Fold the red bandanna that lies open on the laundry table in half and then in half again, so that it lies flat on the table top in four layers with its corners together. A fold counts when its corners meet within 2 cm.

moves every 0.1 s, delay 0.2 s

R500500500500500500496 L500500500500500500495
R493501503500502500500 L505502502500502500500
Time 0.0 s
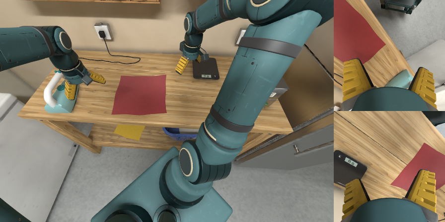C557 R524612380500600500425500434087e542521309 L419604338500600500425500434087e426528258

R484503507500504500488 L512505505500505500486
R472507513500507500500 L521509508500508500500
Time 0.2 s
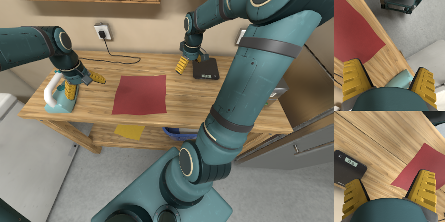C557 R523612381500600500424500435084e542521310 L420604338500600500424500435087e426528259

R463509517500510500493 L527513510500511500482
R458511518500511500500 L530517511500512500500
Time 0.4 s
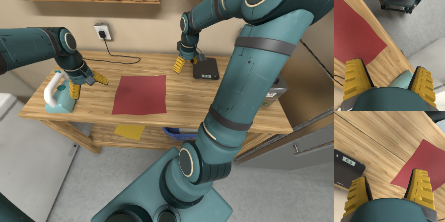C557 R517613383500600500421500439076e540522314 L425606340500600500420500440074e427529261

R458513519500511500491 L530519512500512500491
R459514519500510500500 L528520511500511500500
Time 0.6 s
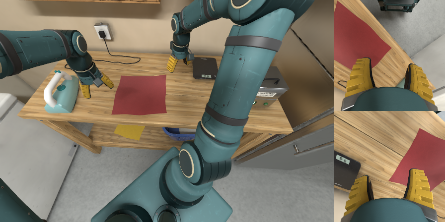C557 R508615387500600500416500446070e535525319 L431610342500600500415500448067e429530264

R459515518501510500492 L527522511500510500491
R458517518501510500500 L528524510500510500500
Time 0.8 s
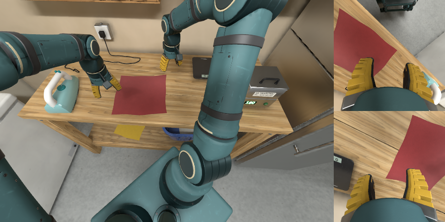C557 R499619391500600499412500453063e530528325 L437614345500600500411500455060e431533267

R460518518500510500493 L525524510500510500496
R461519517500511501500 L523525509500510500500
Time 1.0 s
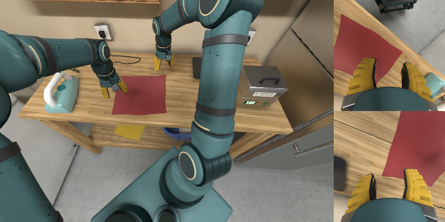C557 R489622396501600500408500460057e524533331 L444620347500600500407500462053e434535271

R461521517501511501497 L524527508501511500500
R462524517501511500500 L521529507501511499500
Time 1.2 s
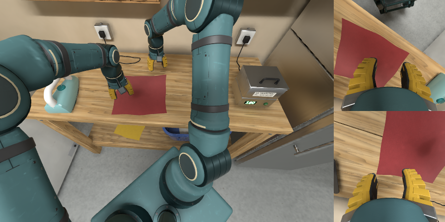C557 R480626399500600499405500468052e518537336 L449625349500600499405499469051e436538275

R463526516500512500500 L518531507500511499500
R469528514500513500500 L513531506500510500500
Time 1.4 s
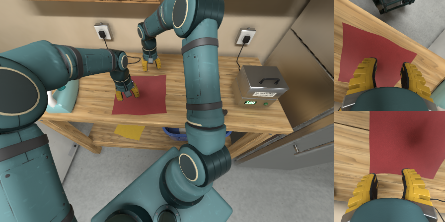C557 R472632403500600500403500476051e511543340 L454632351500600500402500478051e438542279

R476530511501513501500 L511531504500510500500
R484527507501512501500 L507526502501509500500
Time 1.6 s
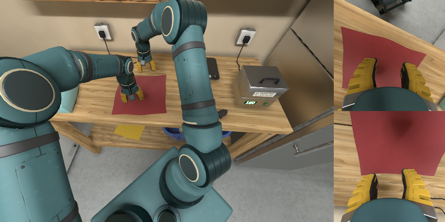C557 R465638406501600499401501486051e505550344 L457639352500600500401500486051e439546282

R490522504501509500500 L503519501501507500500
R495515502500506500500 L502512500500504500500
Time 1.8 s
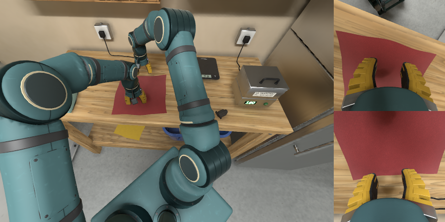C557 R461644408500600500400500495051e501554346 L459645353500600500400500493051e440549285

R498506501 L500505500
hold
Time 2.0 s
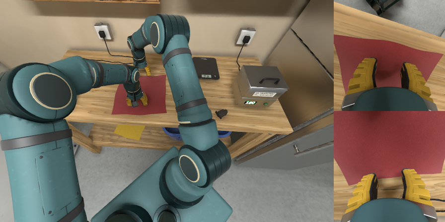C557 R460648409500600500400500500051e499557347 L459648353500600500400500496051e440551286

hold
R500502500 L500502500
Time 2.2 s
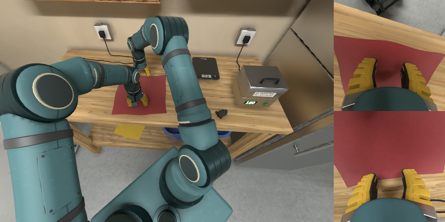C557 R459648409500600500400500501051e499557347 L459648353500600500400500496051e440551286

R500511500 L500510501
R499519500 L499518500
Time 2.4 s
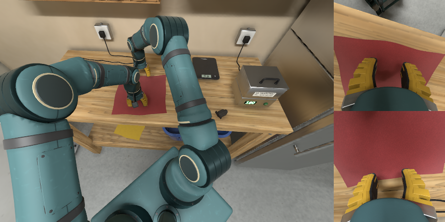C557 R459648409500600500400500501051e499557347 L459648353500600500400500496051e440551286

R499519500 L499519500
R499513501 L500514500
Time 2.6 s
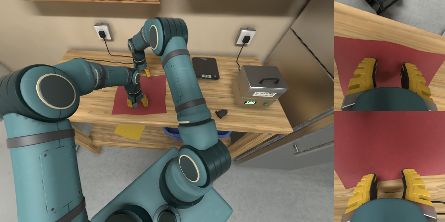C557 R459652409500600499400500501051e498560348 L459652353500600500400500496051e440553288

R500510500 L500510500
R500508500 L500508500
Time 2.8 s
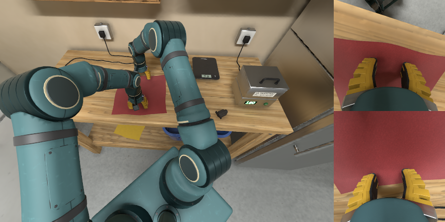C557 R459655409500600499400500501051e497561349 L459655353500600500400500496051e440555289

R500505500 L500505500
R500505500500500500496 L500505500500500500496
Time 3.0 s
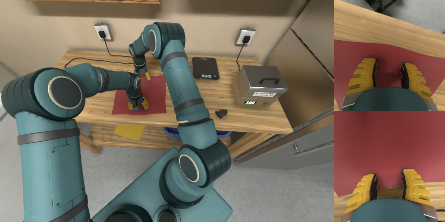C557 R459657409500600500400500501051e497562349 L459657353500600500400500496051e440556290

hold
hold
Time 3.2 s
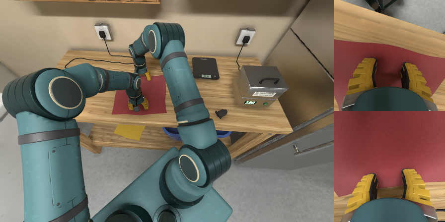C557 R459657409500600500400500501051e497562349 L459657353500600500400500496051e440556290

hold
hold
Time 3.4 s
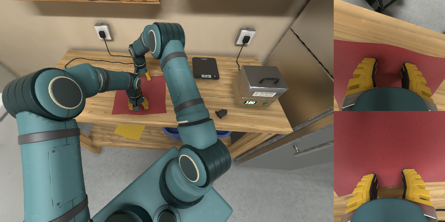C557 R459657409500600500400500501050e497562349 L459657353500600500400500496051e440556290

hold
hold
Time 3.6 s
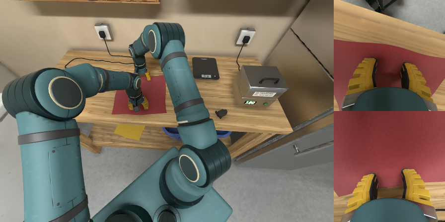C557 R459657409500600500400500501050e497562349 L459657353500600500400500496050e440555290

R500503500500500500490 L500503500500500500490
R500502500500500500490 L500502500500500500490
R500502500499500500490 L500503500500500500490
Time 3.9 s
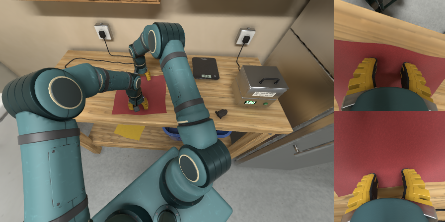C557 R459657409500600500400500501050e497562349 L459656353500600500400500496047e440555290

L500503500500500500490
L499503500499500500490
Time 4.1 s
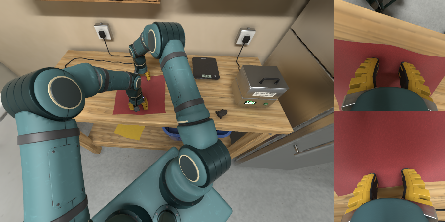C557 R459656409500600500400500501050e497562349 L459656353500600500400500496040e440555289

R500502500500500500490 L499502500499500500490
R500503500500500500490 L500503500500500500490
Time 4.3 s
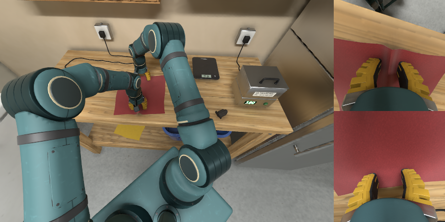C557 R459656409500600500400500501043e497562349 L459656353500600500400500496032e440555290

R500504500500500500490
R500503500500500500490 L500503500500500500494
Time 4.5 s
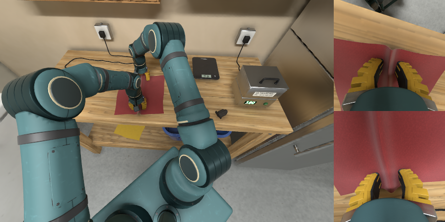C557 R459656409500600500400500501035e497562349 L459656353500600500400500496024e440555290

R500502500499500500490 L500502500
R500502500499500500490
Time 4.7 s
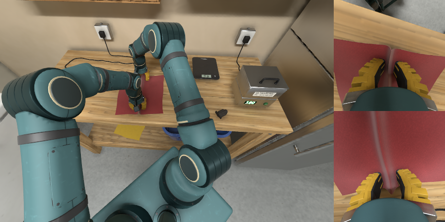C557 R459656409500600501400500501028e497562349 L459656353500600500400500496019e440555290

hold
R500499500 L500499500
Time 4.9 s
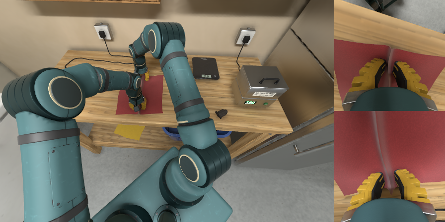C557 R459656409500600500400500501021e497562349 L459656353500600500400500496018e440555289

R500496500500500500490 L500496500500500500491
R500496500500500500490 L500496500500500500491
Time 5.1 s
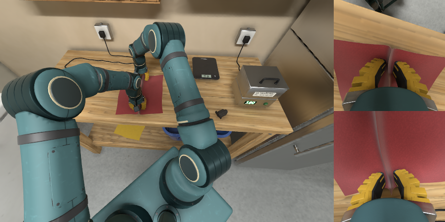C557 R459656409500600500400500501020e497562349 L459656353500600500400500496018e440555289

R500498499500500500487 L500498499500500500488
R500496500 L500496500
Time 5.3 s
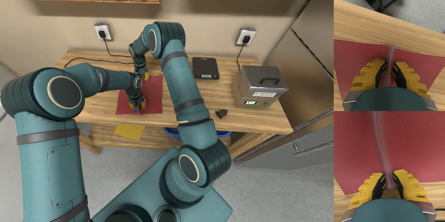C557 R459655409500600500400500501013e497561348 L459655353500600500400500496011e440555289

R500491500 L500491500
R500486500 L500486500
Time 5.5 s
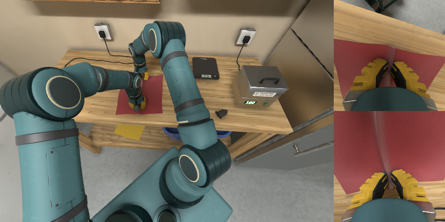C557 R459655409500600500400500501001e497561349 L459655353500600500400500496001e440554289

R500484500 L500484500
R500485501 L500485501
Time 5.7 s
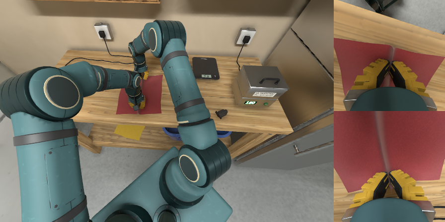C557 R459653409500600500400500501001e498559348 L459653353500600500400500496001e440553287

R500488500 L500488500
R500494499 L500494499
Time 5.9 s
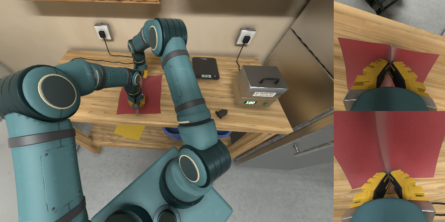C557 R459649409500600500400500501001e498557347 L459649353500600500400500496001e440551286

hold
hold
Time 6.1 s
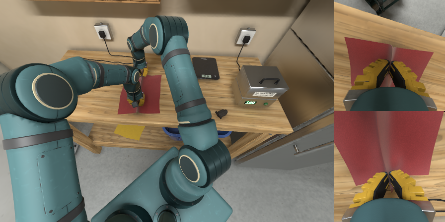C557 R459647409500600500400500501001e498556346 L459647353500600500400500496001e440550286

hold
hold
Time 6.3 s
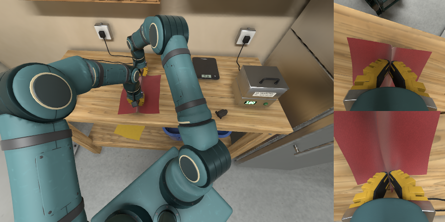C557 R459647409500600500400500501001e498556346 L459647353500600500400500496001e440550286

hold
hold
hold
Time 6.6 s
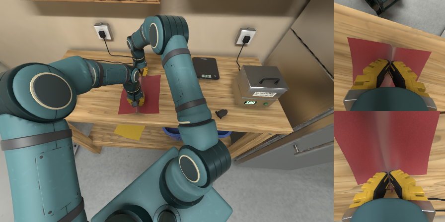C557 R459647409500600500400500501001e498556346 L459647353500600500400500496001e440550286

hold
hold
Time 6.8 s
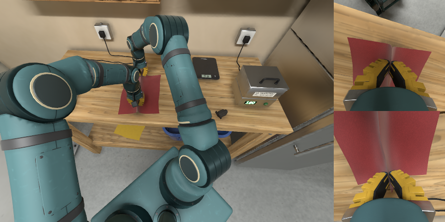C557 R459647409500600500400500501001e498556346 L459647353500600500400500496001e440550286

hold
hold
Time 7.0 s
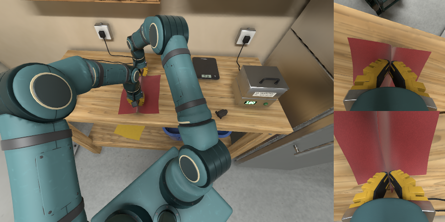C557 R459647409500600500400500501001e498556346 L459647353500600500400500496001e440550286

hold
hold
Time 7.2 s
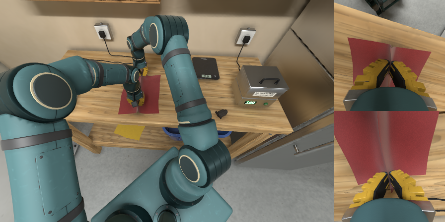C557 R459647409500600500400500501001e498556346 L459647353500600500400500496001e440550286

hold
hold
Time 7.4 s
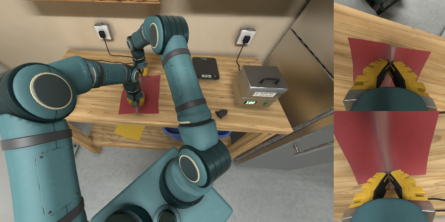C557 R459647409500600500400500501001e498556346 L459647353500600500400500496001e440550286

hold
hold
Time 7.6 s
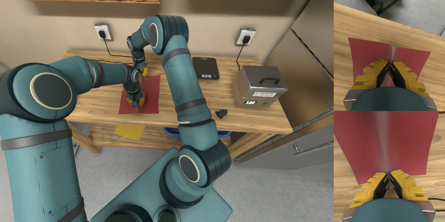C557 R459647409500600500400500501001e498556346 L459647353500600500400500496001e440550286

hold
hold
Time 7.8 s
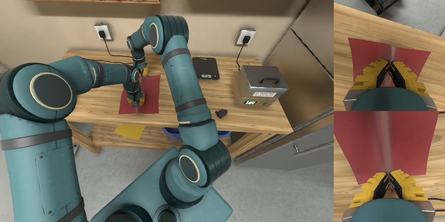C557 R459647409500600500400500501001e498556346 L459647353500600500400500496001e440550286

hold
hold
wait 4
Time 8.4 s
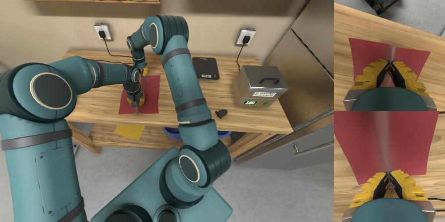C557 R459647409500600500400500501001e498556346 L459647353500600500400500496001e440550286

hold
hold
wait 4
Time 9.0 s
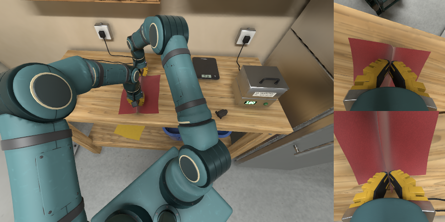C557 R459647409500600500400500501001e498556346 L459647353500600500400500496001e440550286

hold
hold
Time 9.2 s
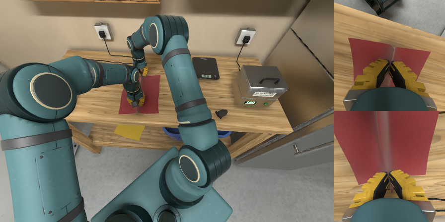C557 R459647409500600500400500501001e498556346 L459647353500600500400500496001e440550286

hold
hold
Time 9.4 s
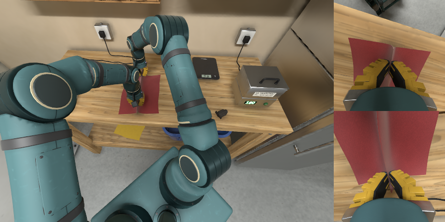C557 R459647409500600500400500501001e498556346 L459647353500600500400500496001e440550286

hold
hold
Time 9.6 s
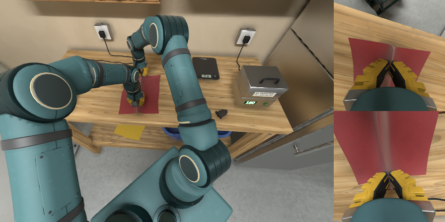C557 R459647409500600500400500501001e498556346 L459647353500600500400500496001e440550286

hold
hold
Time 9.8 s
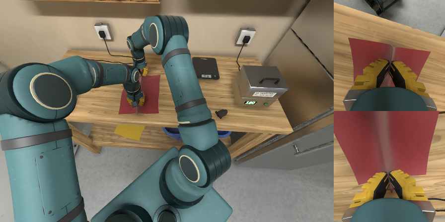C557 R459647409500600500400500501001e498556346 L459647353500600500400500496001e440550286

hold
hold
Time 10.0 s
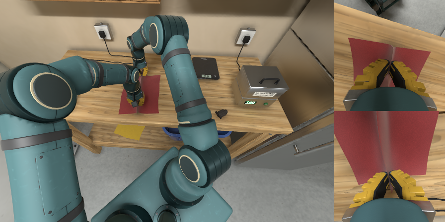C557 R459647409500600500400500501001e498556346 L459647353500600500400500496001e440550286

R500499500 L500499500
R500492496 L499492496500501500500
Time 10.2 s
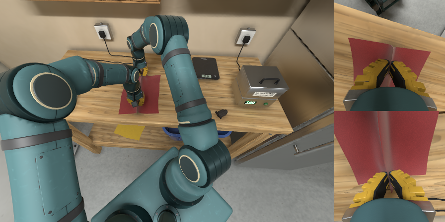C557 R459647409500600500400500501001e498556346 L459647353500600500400500496001e440550286

R501482490500501500500 L498483490
R502472483500502500500 L498473483500502500500
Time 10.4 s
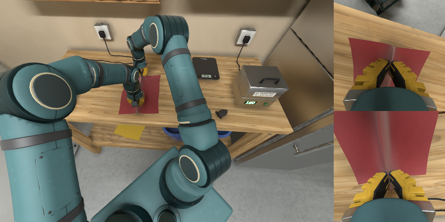C557 R459646408500600500400500501001e499555346 L459645352500600500400500497001e439549285

R504468479500503500500 L500467479500503500500
R509468477500503500500 L503466476500503500500
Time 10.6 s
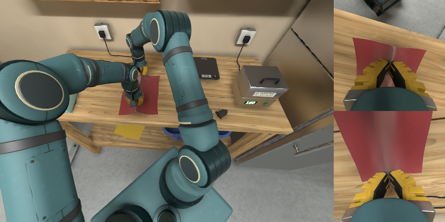C557 R459640405500600500400500502001e500550343 L458640349500600500400500498001e438544281

R511469475500503500500 L505469475499503500500
R506469477500503500500 L500469477499503500500
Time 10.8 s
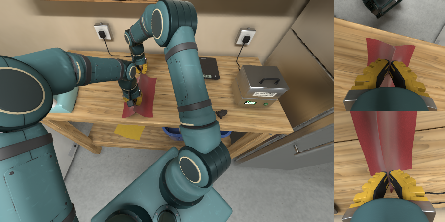C557 R461632399500600500400500505001e504543338 L459632343500600501400500500001e438538275

R497469479499503500500 L491470480500503500500
R484484486499502499500 L479485487500502500500
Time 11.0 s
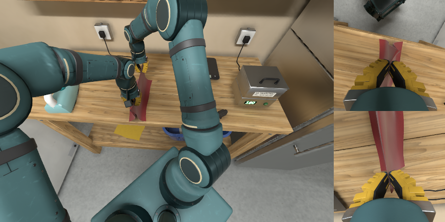C557 R463626394499600501400499507001e506537333 L459625338500600500400500503001e436533269

R474503493 L472503494499502500500
R468517500499501500500 L468517500
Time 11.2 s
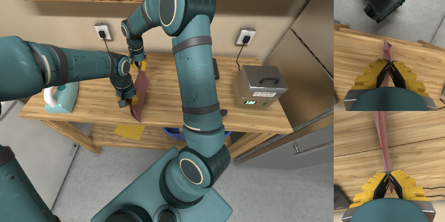C557 R460621391500600500400500508001e506535332 L455621335500600501400500504001e434530265

R467523503e478520512 L467523503
R468526502e477522513 L467526503
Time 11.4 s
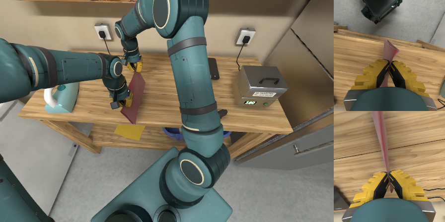C557 R453624390500600500400500509001e501537332 L448624335500600500400500506001e431531265

R468527502e475523511 L468526503
R468527503e474524509 L469527502
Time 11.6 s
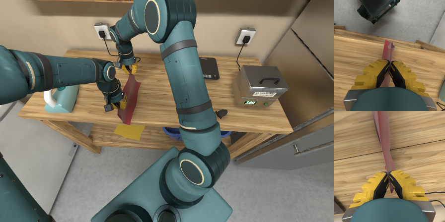C557 R446630391500600499400500509001e496543336 L440630335500600500400500505001e427534267

R470527503501500500500e475526508 L470527502
R470528502 L470528502
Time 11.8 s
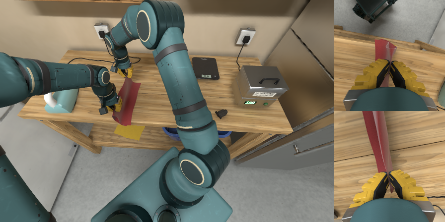C557 R439636392500600499400500509001e490548337 L434636336500600500400500505001e424537269

R470529502 L470529503
R472525502 L472525503
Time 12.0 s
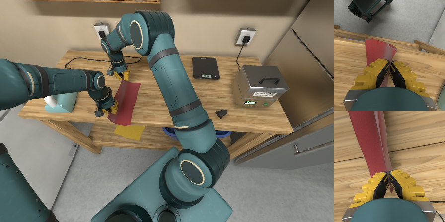C557 R432642392500600500400500509001e485554339 L427642336500600500400500506001e420541271

R475521502 L476521502
R481515501 L481515501
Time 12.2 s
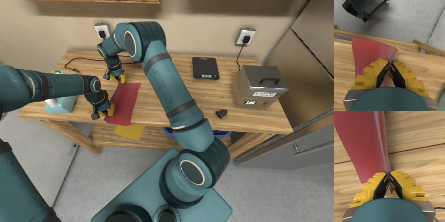C557 R426648393500600500400500509001e480560340 L421648337500600500400500505001e417545273

R488510501 L487510501
R494505501 L494505500
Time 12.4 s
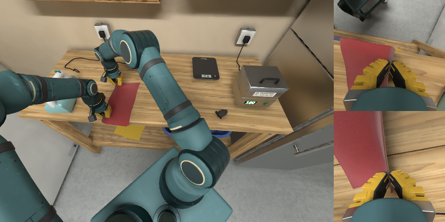C557 R422652393500600500400500509001e476565340 L416652337500600500400500505001e415547274

hold
hold
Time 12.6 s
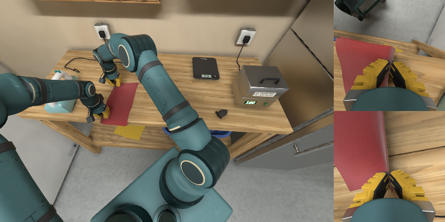C557 R420653393500600500400500509001e475567341 L415653337500600500400500506001e414548274

hold
hold
R500499500500500500525 L500499500500500500525
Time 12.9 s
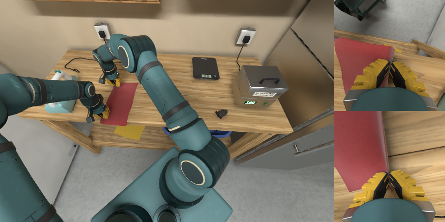C557 R420653393500600500400500509001e475567341 L415653337500600500400500505001e414548274

R499497500500500500536 L499496500500500500540
R492491501 L492485501500500500540
R486483501500500500540 L484473501500500500540
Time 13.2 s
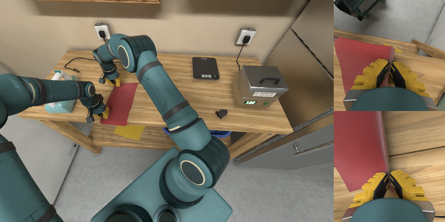C557 R420653393500600500400500509001e475567340 L415653337500600500400500506001e414548274

R487474500501498498527 L483461495500500500531
R493470498503495496510 L488456488
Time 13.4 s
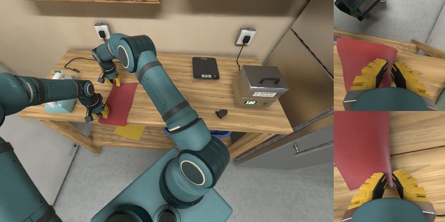C557 R418650393500600500400500509035e473567340 L412648338500600500400500505030e413546271

R499476495506492494500 L488458478
R500485490508490492500 L485464470
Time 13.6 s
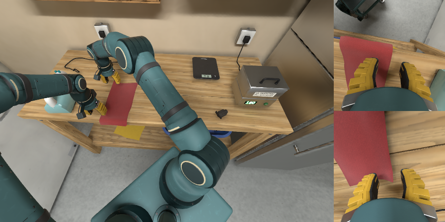C557 R415644393502600501400502507053e472565338 L409639336500600500400500506050e412540265

R501490485509488490500 L482468465
R503491482509488490505 L482470463
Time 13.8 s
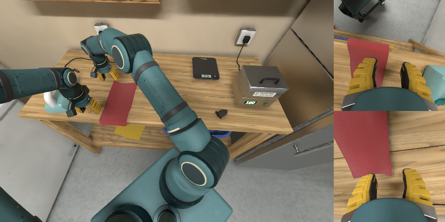C557 R415639392507600507400507500054e471561334 L406630330500600500400500505050e411535257

R505491480509488490500 L482472462
R505491477509488490500 L481474461
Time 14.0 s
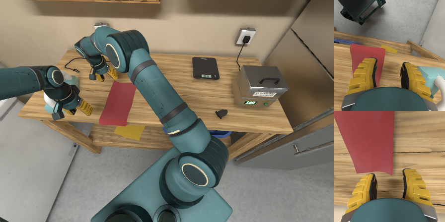C557 R416637388513598515401515492059e470557330 L402623322500600500400500505050e411530248

R504492474509489490500 L479476460
R505492472509489490504 L479478459
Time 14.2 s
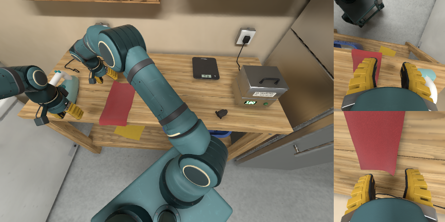C557 R417635384519595523404523484061e468552325 L398617314500600500400500505050e411526239

R506493471509488490500 L481483461
R506494470509488489500 L482486464
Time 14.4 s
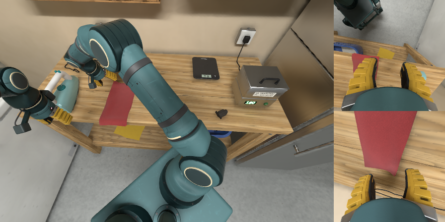C557 R418633378524592531408531478065e467547319 L393611305500600500400500505050e412523230

R505494471509488489500 L485490471
R506495472509488490505 L488493478
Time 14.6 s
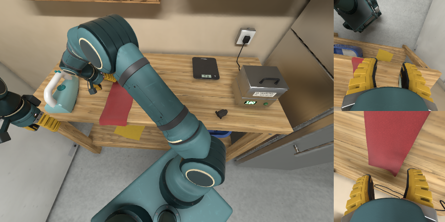C557 R419632371527588540413540472066e466543312 L389608296500600500400500506050e413521223

R506498474508488490500 L494496489
R505499475509488490500
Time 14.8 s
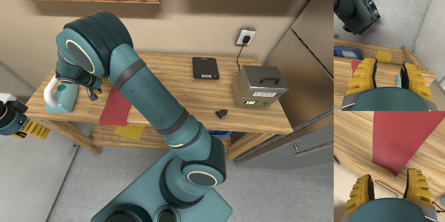C557 R420630365530582549419549467071e465540306 L386606291500600500400500505050e414520219

R505501472509489490500
R505502468509489490500e493496473
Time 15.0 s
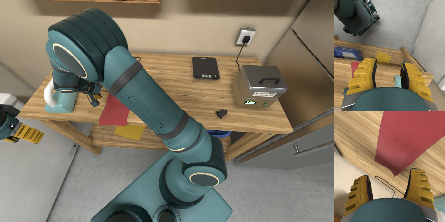C557 R422630359531576557427557463072e463538300 L385605289500600500400500505050e414520218

R506505465509488490500 L500500500
R507507464509488490500
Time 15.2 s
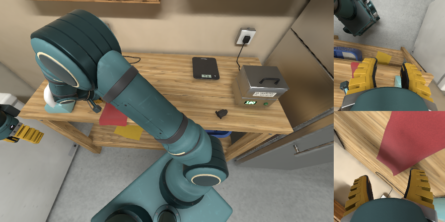C557 R423630353531570564434565461072e462537293 L385605289500600500400500505050e414520218

R507509463509488489500
R506510463509488489500
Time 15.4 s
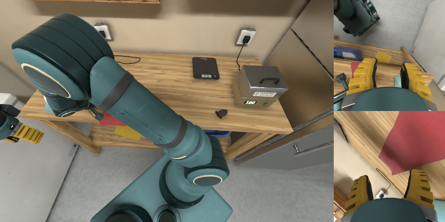C557 R424632345529563572443572460072e460537286 L385605289500600500400500505050e414520218

R505512466509489490500
R505513469509489490500
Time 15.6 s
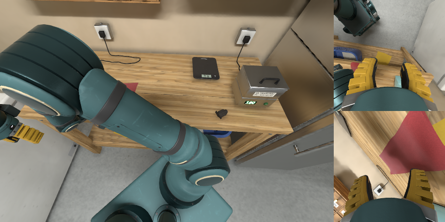C557 R426634336527555579454579460072e457538279 L385605289500600500400500505050e414520218

R505514473509488490500
R504515478509488490500
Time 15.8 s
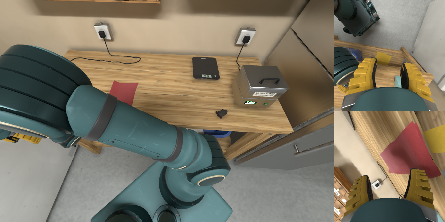C557 R427636329524548585463585462072e454541271 L385605289500600500400500505050e414520218

R503517486508488490500
R501519492508488490500
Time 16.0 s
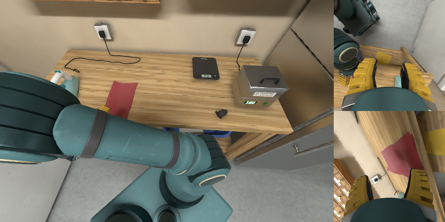C557 R428639324519540590473590466072e451545264 L385605289500600500400500505050e414520219

R501526497508489491500
R500531499508490492500
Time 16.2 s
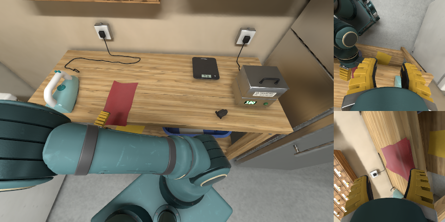C557 R428643321513533593483594469072e448550259 L385605289500600500400500505050e414520218

R500530500506492493500
R500523500504494496500
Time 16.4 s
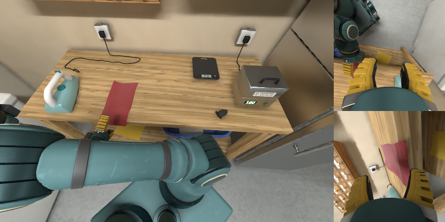C557 R428649320507526596492596474072e443559255 L385605289500600500400500505050e414520218

R500513500502497498500
hold
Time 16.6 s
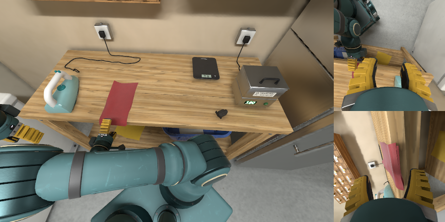C557 R428656320503522598498598478072e440565253 L385605289500600500400500505050e414520218

hold
hold
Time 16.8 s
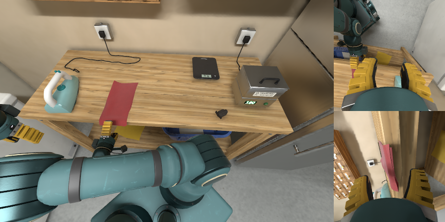C557 R428658320502520598500598480072e440566253 L385605289500600500400500505050e414520218

R499503508
R498506516
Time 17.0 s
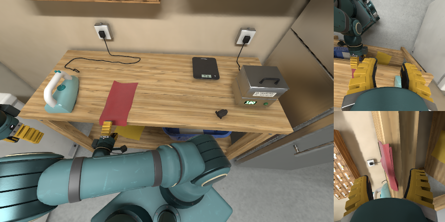C557 R428658320502521598500598479072e440566253 L385605289500600500400500505050e414520218

R499506520
R500503518500500500460
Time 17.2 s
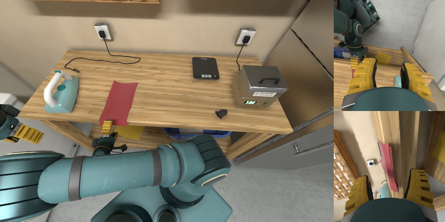C557 R428659324502521598500598479072e439568255 L385605289500600500400500505050e414520218

R500500509500500500460
R500498500499500500460
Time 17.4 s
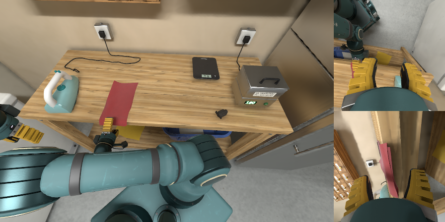C557 R428660328502521598500598479072e438569257 L385605289500600500400500505050e414520218

R500491502494500500500
R501484509489501500500
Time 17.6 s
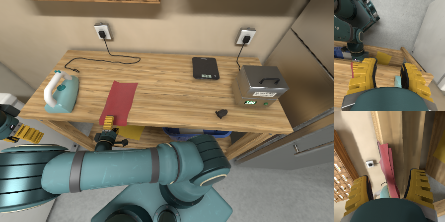C557 R428659328502521598500598479072e438568257 L385605289500600500400500505050e414520218

R502479516486501500460
R502477519485501501465
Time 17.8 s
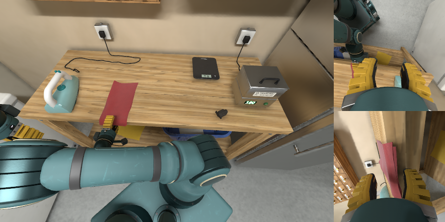C557 R428656330502529596499596471035e441561261 L385605289500600500400500505050e414520218

R502484515491501501500
hold
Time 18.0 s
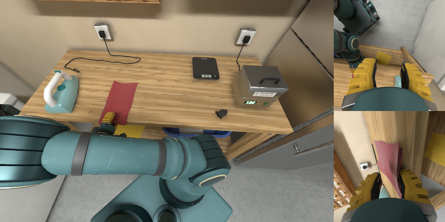C557 R428652333503541591499591459040e446552268 L385605289500600500400500505050e414520219

R499500502
hold
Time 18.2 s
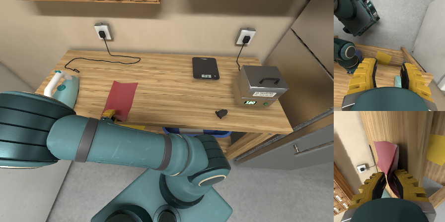C557 R428650335503543590498590457002e447549270 L385605289500600500400500505050e414520218

R500500499500500500500
R501500500
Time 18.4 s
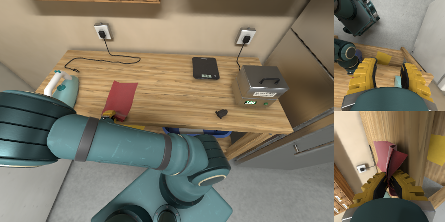C557 R428650335503542591498591458001e447550270 L385605289500600500400500505050e414520219

hold
hold
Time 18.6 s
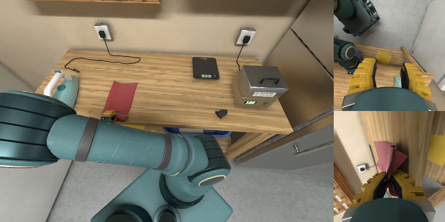C557 R428650335503543590498590457001e447549270 L385605289500600500400500505050e414520218

hold
hold
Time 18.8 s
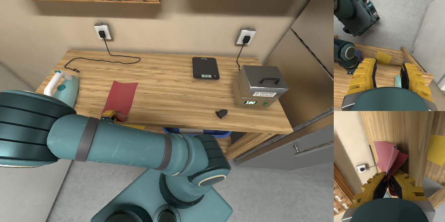C557 R428650335503543590498590457001e447549270 L385605289500600500400500505050e414520218

hold
hold
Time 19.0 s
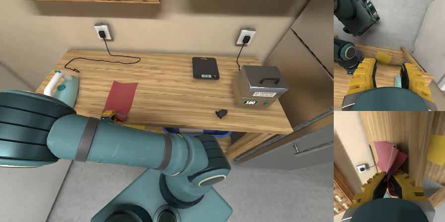C557 R428650335503543590498590457001e447549270 L385605289500600500400500505050e414520218

hold
hold
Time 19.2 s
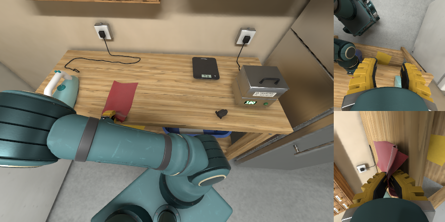C557 R428650335503543590498590457001e447549270 L385605289500600500400500505050e414520218

hold
hold
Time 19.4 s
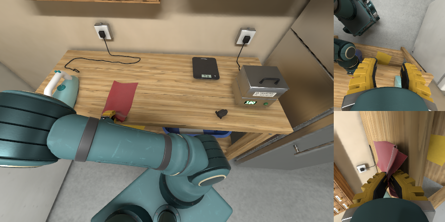C557 R428650335503543590498590457001e447549270 L385605289500600500400500505050e414520218

hold
hold
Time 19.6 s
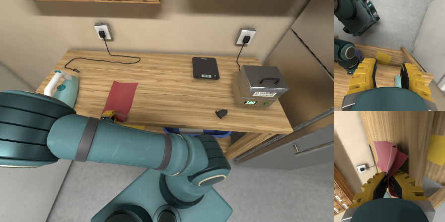C557 R428650335503543590498590457001e447549270 L385605289500600500400500505050e414520218

hold
hold
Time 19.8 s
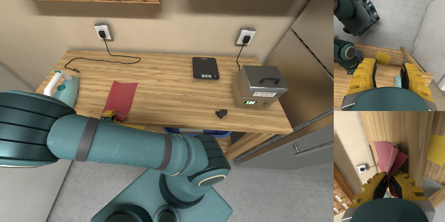C557 R428650335503543590498590457001e447549270 L385605289500600500400500505050e414520218

hold
hold
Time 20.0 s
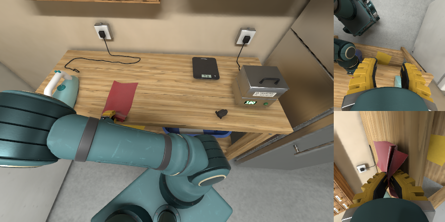C557 R428650335503543590498590457001e447549270 L385605289500600500400500505050e414520218

hold
hold
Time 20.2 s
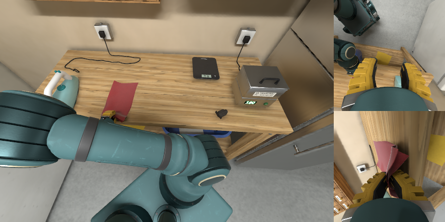C557 R428650335503543590498590457001e447549270 L385605289500600500400500505050e414520218

hold
hold
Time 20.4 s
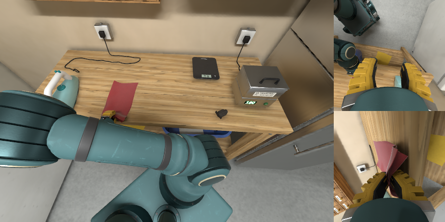C557 R428650335503543590498590457001e447549270 L385605289500600500400500505050e414520218

hold
hold
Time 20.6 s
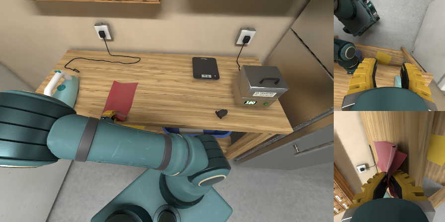C557 R428650335503543590498590457001e447549270 L385605289500600500400500505050e414520218

hold
hold
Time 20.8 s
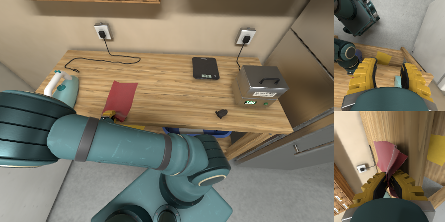C557 R428650335503543590498590457001e447549270 L385605289500600500400500505050e414520218

hold
hold
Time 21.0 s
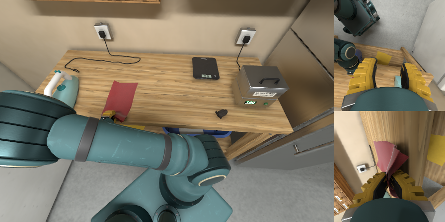C557 R428650335503543590498590457001e447549270 L385605289500600500400500505050e414520218

hold
hold
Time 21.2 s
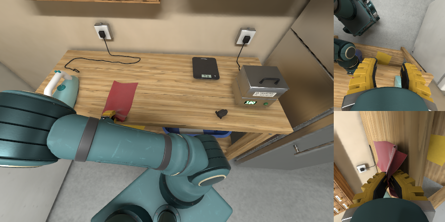C557 R428650335503543590498590457001e447549270 L385605289500600500400500505050e414520218

hold
hold
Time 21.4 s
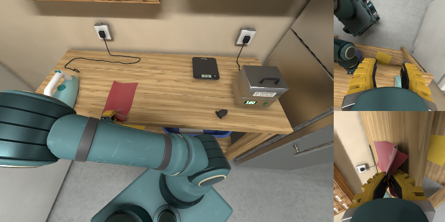C557 R428650335503543590498590457001e447549270 L385605289500600500400500505050e414520218

hold
hold
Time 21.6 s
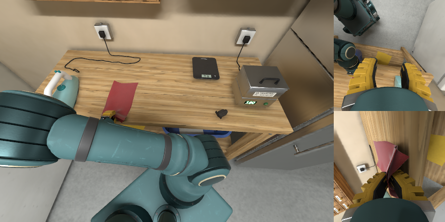C557 R428650335503543590498590457001e447549270 L385605289500600500400500505050e414520218

hold
hold
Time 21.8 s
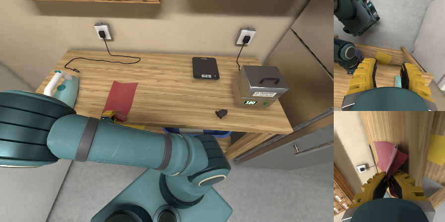C557 R428650335503543590498590457001e447549270 L385605289500600500400500505050e414520218

hold
hold
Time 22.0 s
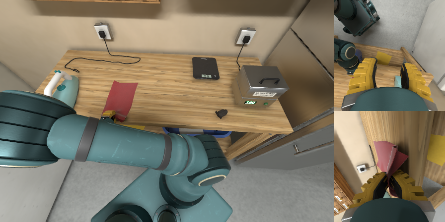C557 R428650335503543590498590457001e447549270 L385605289500600500400500505050e414520218

hold
hold
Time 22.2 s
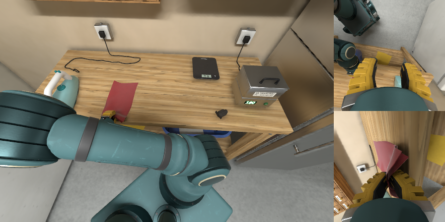C557 R428650335503543590498590457001e447549270 L385605289500600500400500505050e414520218

hold
hold
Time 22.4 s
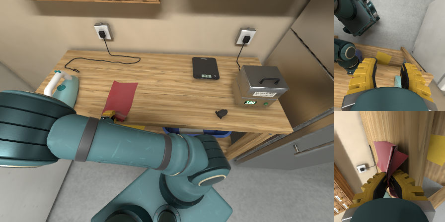C557 R428650335503543590498590457001e447549270 L385605289500600500400500505050e414520218

hold
hold
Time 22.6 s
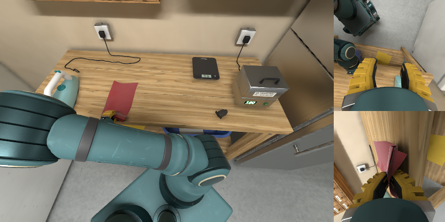C557 R428650335503543590498590457001e447549270 L385605289500600500400500505050e414520218

hold
R500496504496500500500
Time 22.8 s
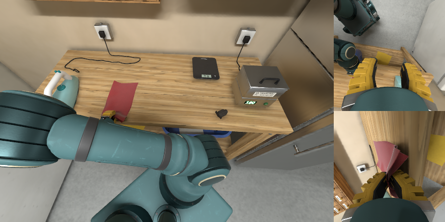C557 R428650335503543590498590457001e447549270 L385605289500600500400500505050e414520218

R500492507491500500500
R501489511486501500500
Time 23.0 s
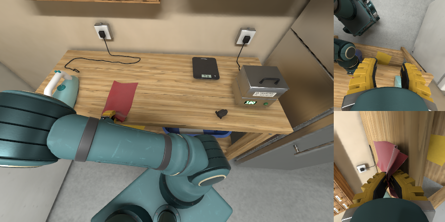C557 R428649336503545589498589455001e448548271 L385605289500600500400500505050e414520219

R501486514484501500500
R501484516482501501500
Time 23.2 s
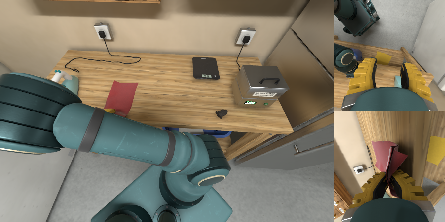C557 R428647338504554584498584447001e453543277 L385605289500600500400500505050e414520218

R502485516482501501500
R502485517482501501500
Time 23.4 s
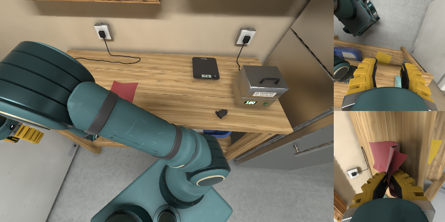C557 R429643342504564577497577436001e460536284 L385605289500600500400500505050e414520218

R501485518482501501500
R501486518482501501500
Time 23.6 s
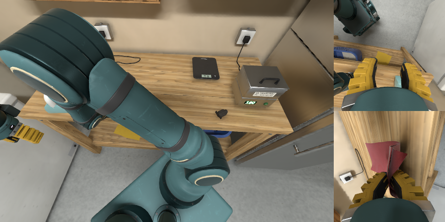C557 R429640345504574567496567426001e467532292 L385605289500600500400500505050e414520218

R502487518482500501500
R501487519482500501500
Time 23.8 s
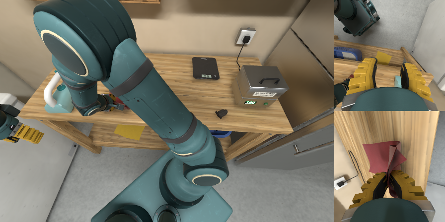C557 R429636349504583556495556417001e475529300 L385605289500600500400500505050e414520218

R501488520483501501500
R502489520482501501500
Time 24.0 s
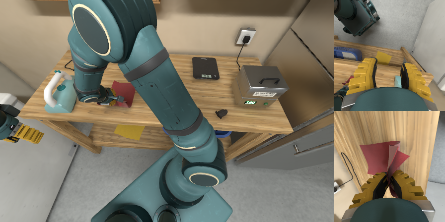C557 R430634353503590544494544411001e482529308 L385605289500600500400500505050e414520218

R502491519482500501500
R502492519482500501500
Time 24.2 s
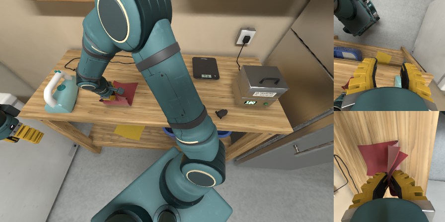C557 R430631358503595532493532406001e487530316 L385605289500600500400500505050e414520218

R502492520482501502500
R502495520482501502500
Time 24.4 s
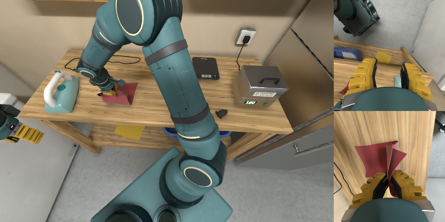C557 R430629362502598519492519402001e491532322 L385605289500600500400500505050e414520218

R502498521482501501500
R502504528482501502500
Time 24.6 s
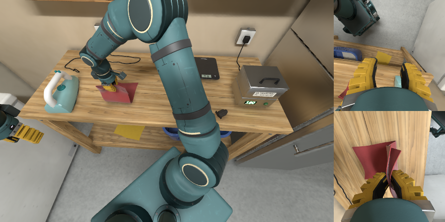C557 R431628366500600505491505401001e494536327 L385605289500600500400500505050e414520218

R503511535483502502500
R504519536487502501500
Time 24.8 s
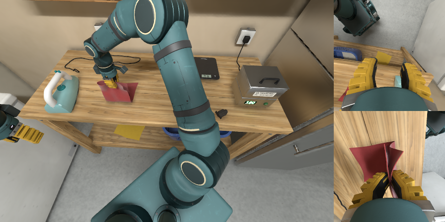C557 R431628372499600491490491401001e494542334 L385605289500600500400500505050e414520219

R503525533491502501500
R502529529495502501500
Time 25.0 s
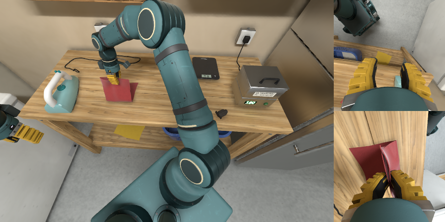C557 R432632380498598481489481403001e493550340 L385605289500600500400500505050e414520218

R503533527
R502533522500501500500
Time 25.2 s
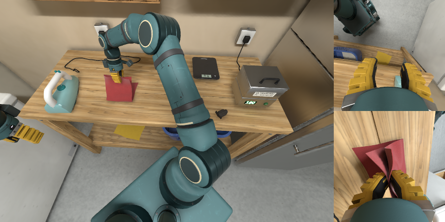C557 R433638387497597476488476404001e491559345 L385605289500600500400500505050e414520218

R501528516500501500500
R501522510
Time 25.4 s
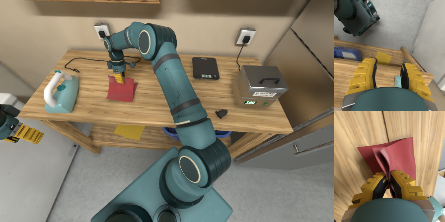C557 R433645392497597476487475404001e489566348 L385605289500600500400500505050e414520218

R500514505
R500507502
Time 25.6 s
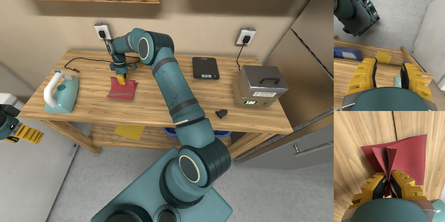C557 R433651394497597475487475404001e488571349 L385605289500600500400500505050e414520218

hold
hold
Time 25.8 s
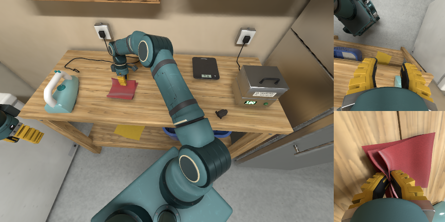C557 R433652395497597476487475404001e488572350 L385605289500600500400500505050e414520218

hold
hold
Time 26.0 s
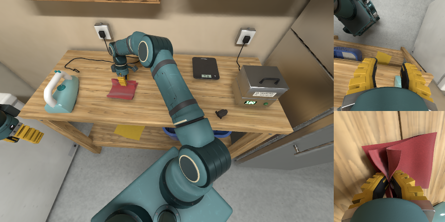C557 R433652395497597476487476404001e488572350 L385605289500600500400500505050e414520218

hold
hold
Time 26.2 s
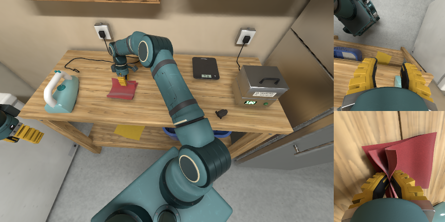C557 R433652395497597476487476404001e488572350 L385605289500600500400500505050e414520218

hold
hold
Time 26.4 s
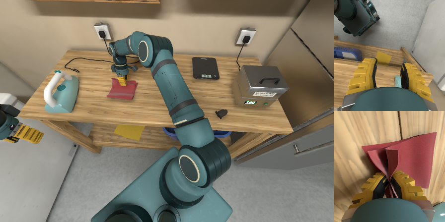C557 R433652395497597476487476404001e488572350 L385605289500600500400500505050e414520218

hold
hold
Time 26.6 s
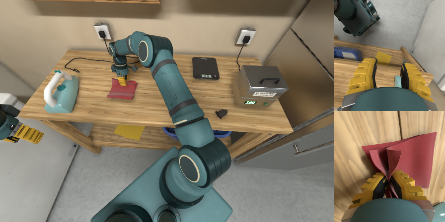C557 R433652395497597476487476404001e488572350 L385605289500600500400500505050e414520218

hold
hold
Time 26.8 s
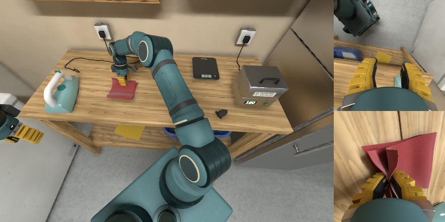C557 R433652395497597476487476404001e488572350 L385605289500600500400500505050e414520218

hold
hold
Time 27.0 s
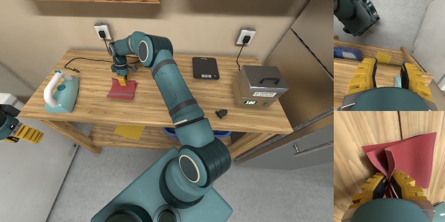C557 R433652395497597476487476404001e488572350 L385605289500600500400500505050e414520218

hold
hold
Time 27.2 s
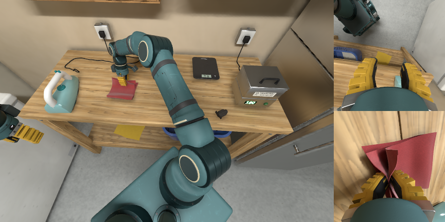C557 R433652395497597476487476404001e488572350 L385605289500600500400500505050e414520218

hold
hold
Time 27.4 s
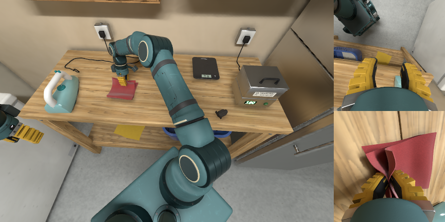C557 R433652395497597476487476404001e488572350 L385605289500600500400500505050e414520218

hold
hold
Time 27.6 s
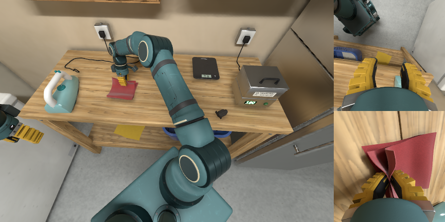C557 R433652395497597476487476404001e488572350 L385605289500600500400500505050e414520218

hold
hold
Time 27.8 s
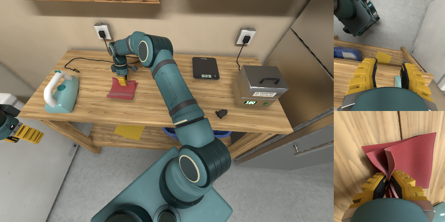C557 R433652395497597476487476404001e488572350 L385605289500600500400500505050e414520218

hold
hold
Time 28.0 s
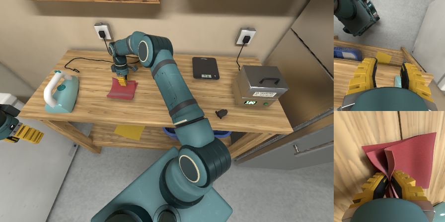C557 R433652395497597476487476404001e488572350 L385605289500600500400500505050e414520218

hold
hold
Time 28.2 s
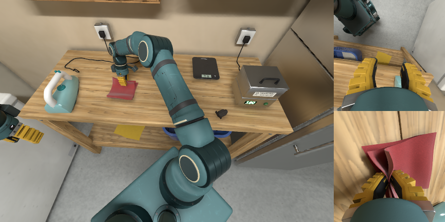C557 R433652395497597476487476404001e488572350 L385605289500600500400500505050e414520218

hold
hold
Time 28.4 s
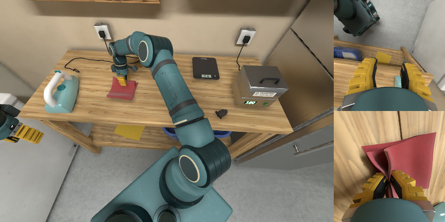C557 R433652395497597476487476404001e488572350 L385605289500600500400500505050e414520218

hold
hold
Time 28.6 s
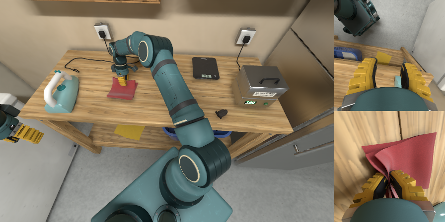C557 R433652395497597476487476404001e488572350 L385605289500600500400500505050e414520218

hold
hold
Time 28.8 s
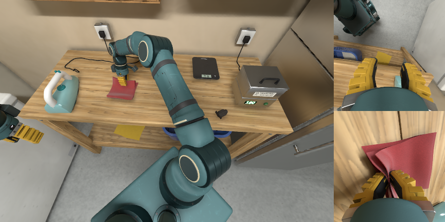C557 R433652395497597476487476404001e488572350 L385605289500600500400500505050e414520218

hold
hold
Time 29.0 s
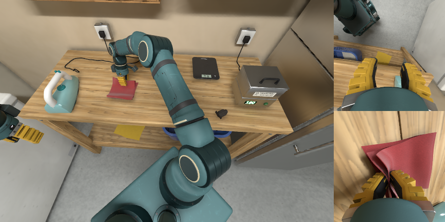C557 R433652395497597476487476404001e488572350 L385605289500600500400500505050e414520218

hold
hold
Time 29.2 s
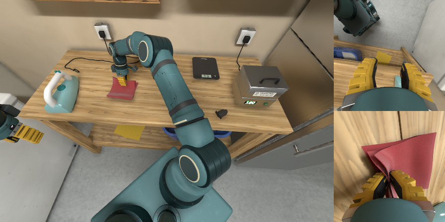C557 R433652395497597476487476404001e488572350 L385605289500600500400500505050e414520218

hold
R500499500500500500528
R500497502500500500540
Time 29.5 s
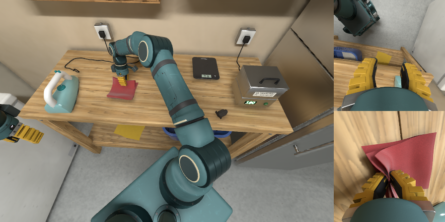C557 R433652395497597476487476404001e488572350 L385605289500600500400500505050e414520218

R500494507500500500540
R501490512500500500540
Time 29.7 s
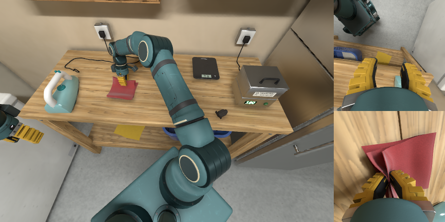C557 R434652395497597476487476404004e488572350 L385605289500600500400500505050e414520218

R501480511500500500529
R500471505500500500515
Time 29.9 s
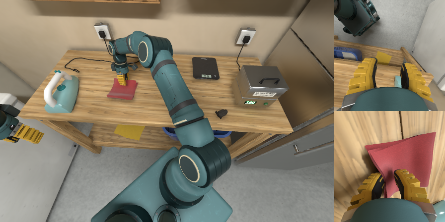C557 R434650398497597476487476404042e487573350 L385605289500600500400500505050e414520218

R499469491
R498472480500500500504
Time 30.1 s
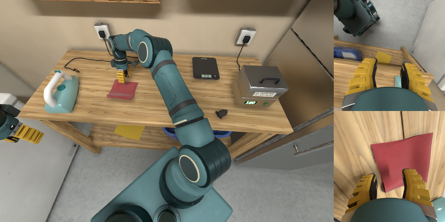C557 R434644399497597476487476404059e488571349 L385605289500600500400500505050e414520218

R498476475
R498476474
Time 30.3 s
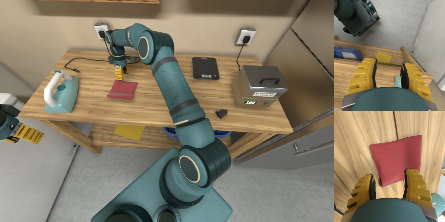C557 R433637395497597476487476404064e489564347 L385605289500600500400500505050e414520218

R498475475
R498473477
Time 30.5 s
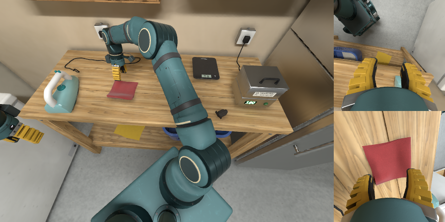C557 R433632389497597476487476404064e491557344 L385605289500600500400500505050e414520218

R498473480
R498476483
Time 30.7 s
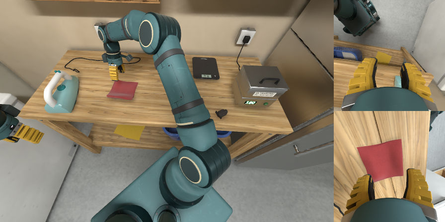C557 R432626384497597476487476404064e493552341 L385605289500600500400500505050e414520218

R499481487
R499486491
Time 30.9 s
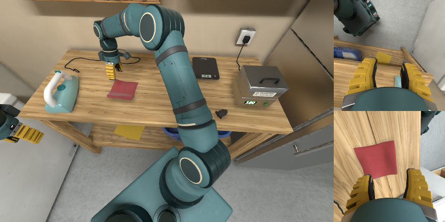C557 R432621380497597476487476404064e494548339 L385605289500600500400500505050e414520218

R500493495
hold
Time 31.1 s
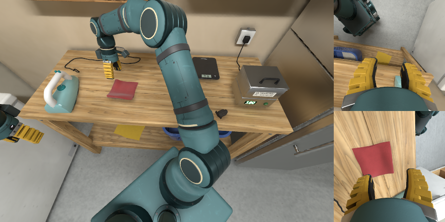C557 R432617378497597476487476404064e495545337 L385605289500600500400500505050e414520218

hold
hold
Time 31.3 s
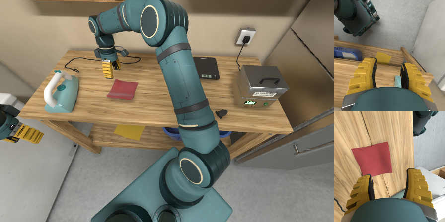C557 R432617377497597476487476404064e495545337 L385605289500600500400500505050e414520218

hold
hold
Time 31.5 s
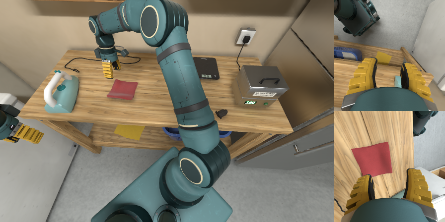C557 R432617378497597476487476404064e495545337 L385605289500600500400500505050e414520218

hold
hold
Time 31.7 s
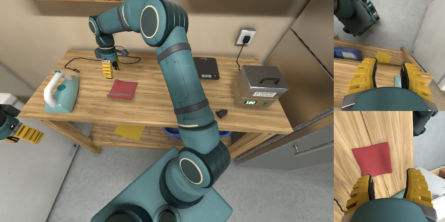C557 R432617378497597476487476404064e495545337 L385605289500600500400500505050e414520218

hold
hold
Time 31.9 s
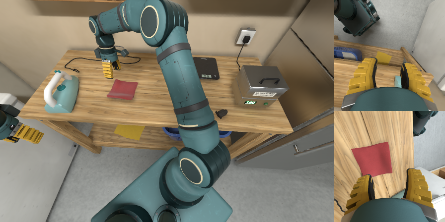C557 R432617378497597476487476404064e495545337 L385605289500600500400500505050e414520218

hold
hold
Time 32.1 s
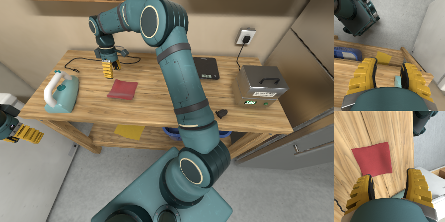C557 R432617378497597476487476404064e495545337 L385605289500600500400500505050e414520218

done
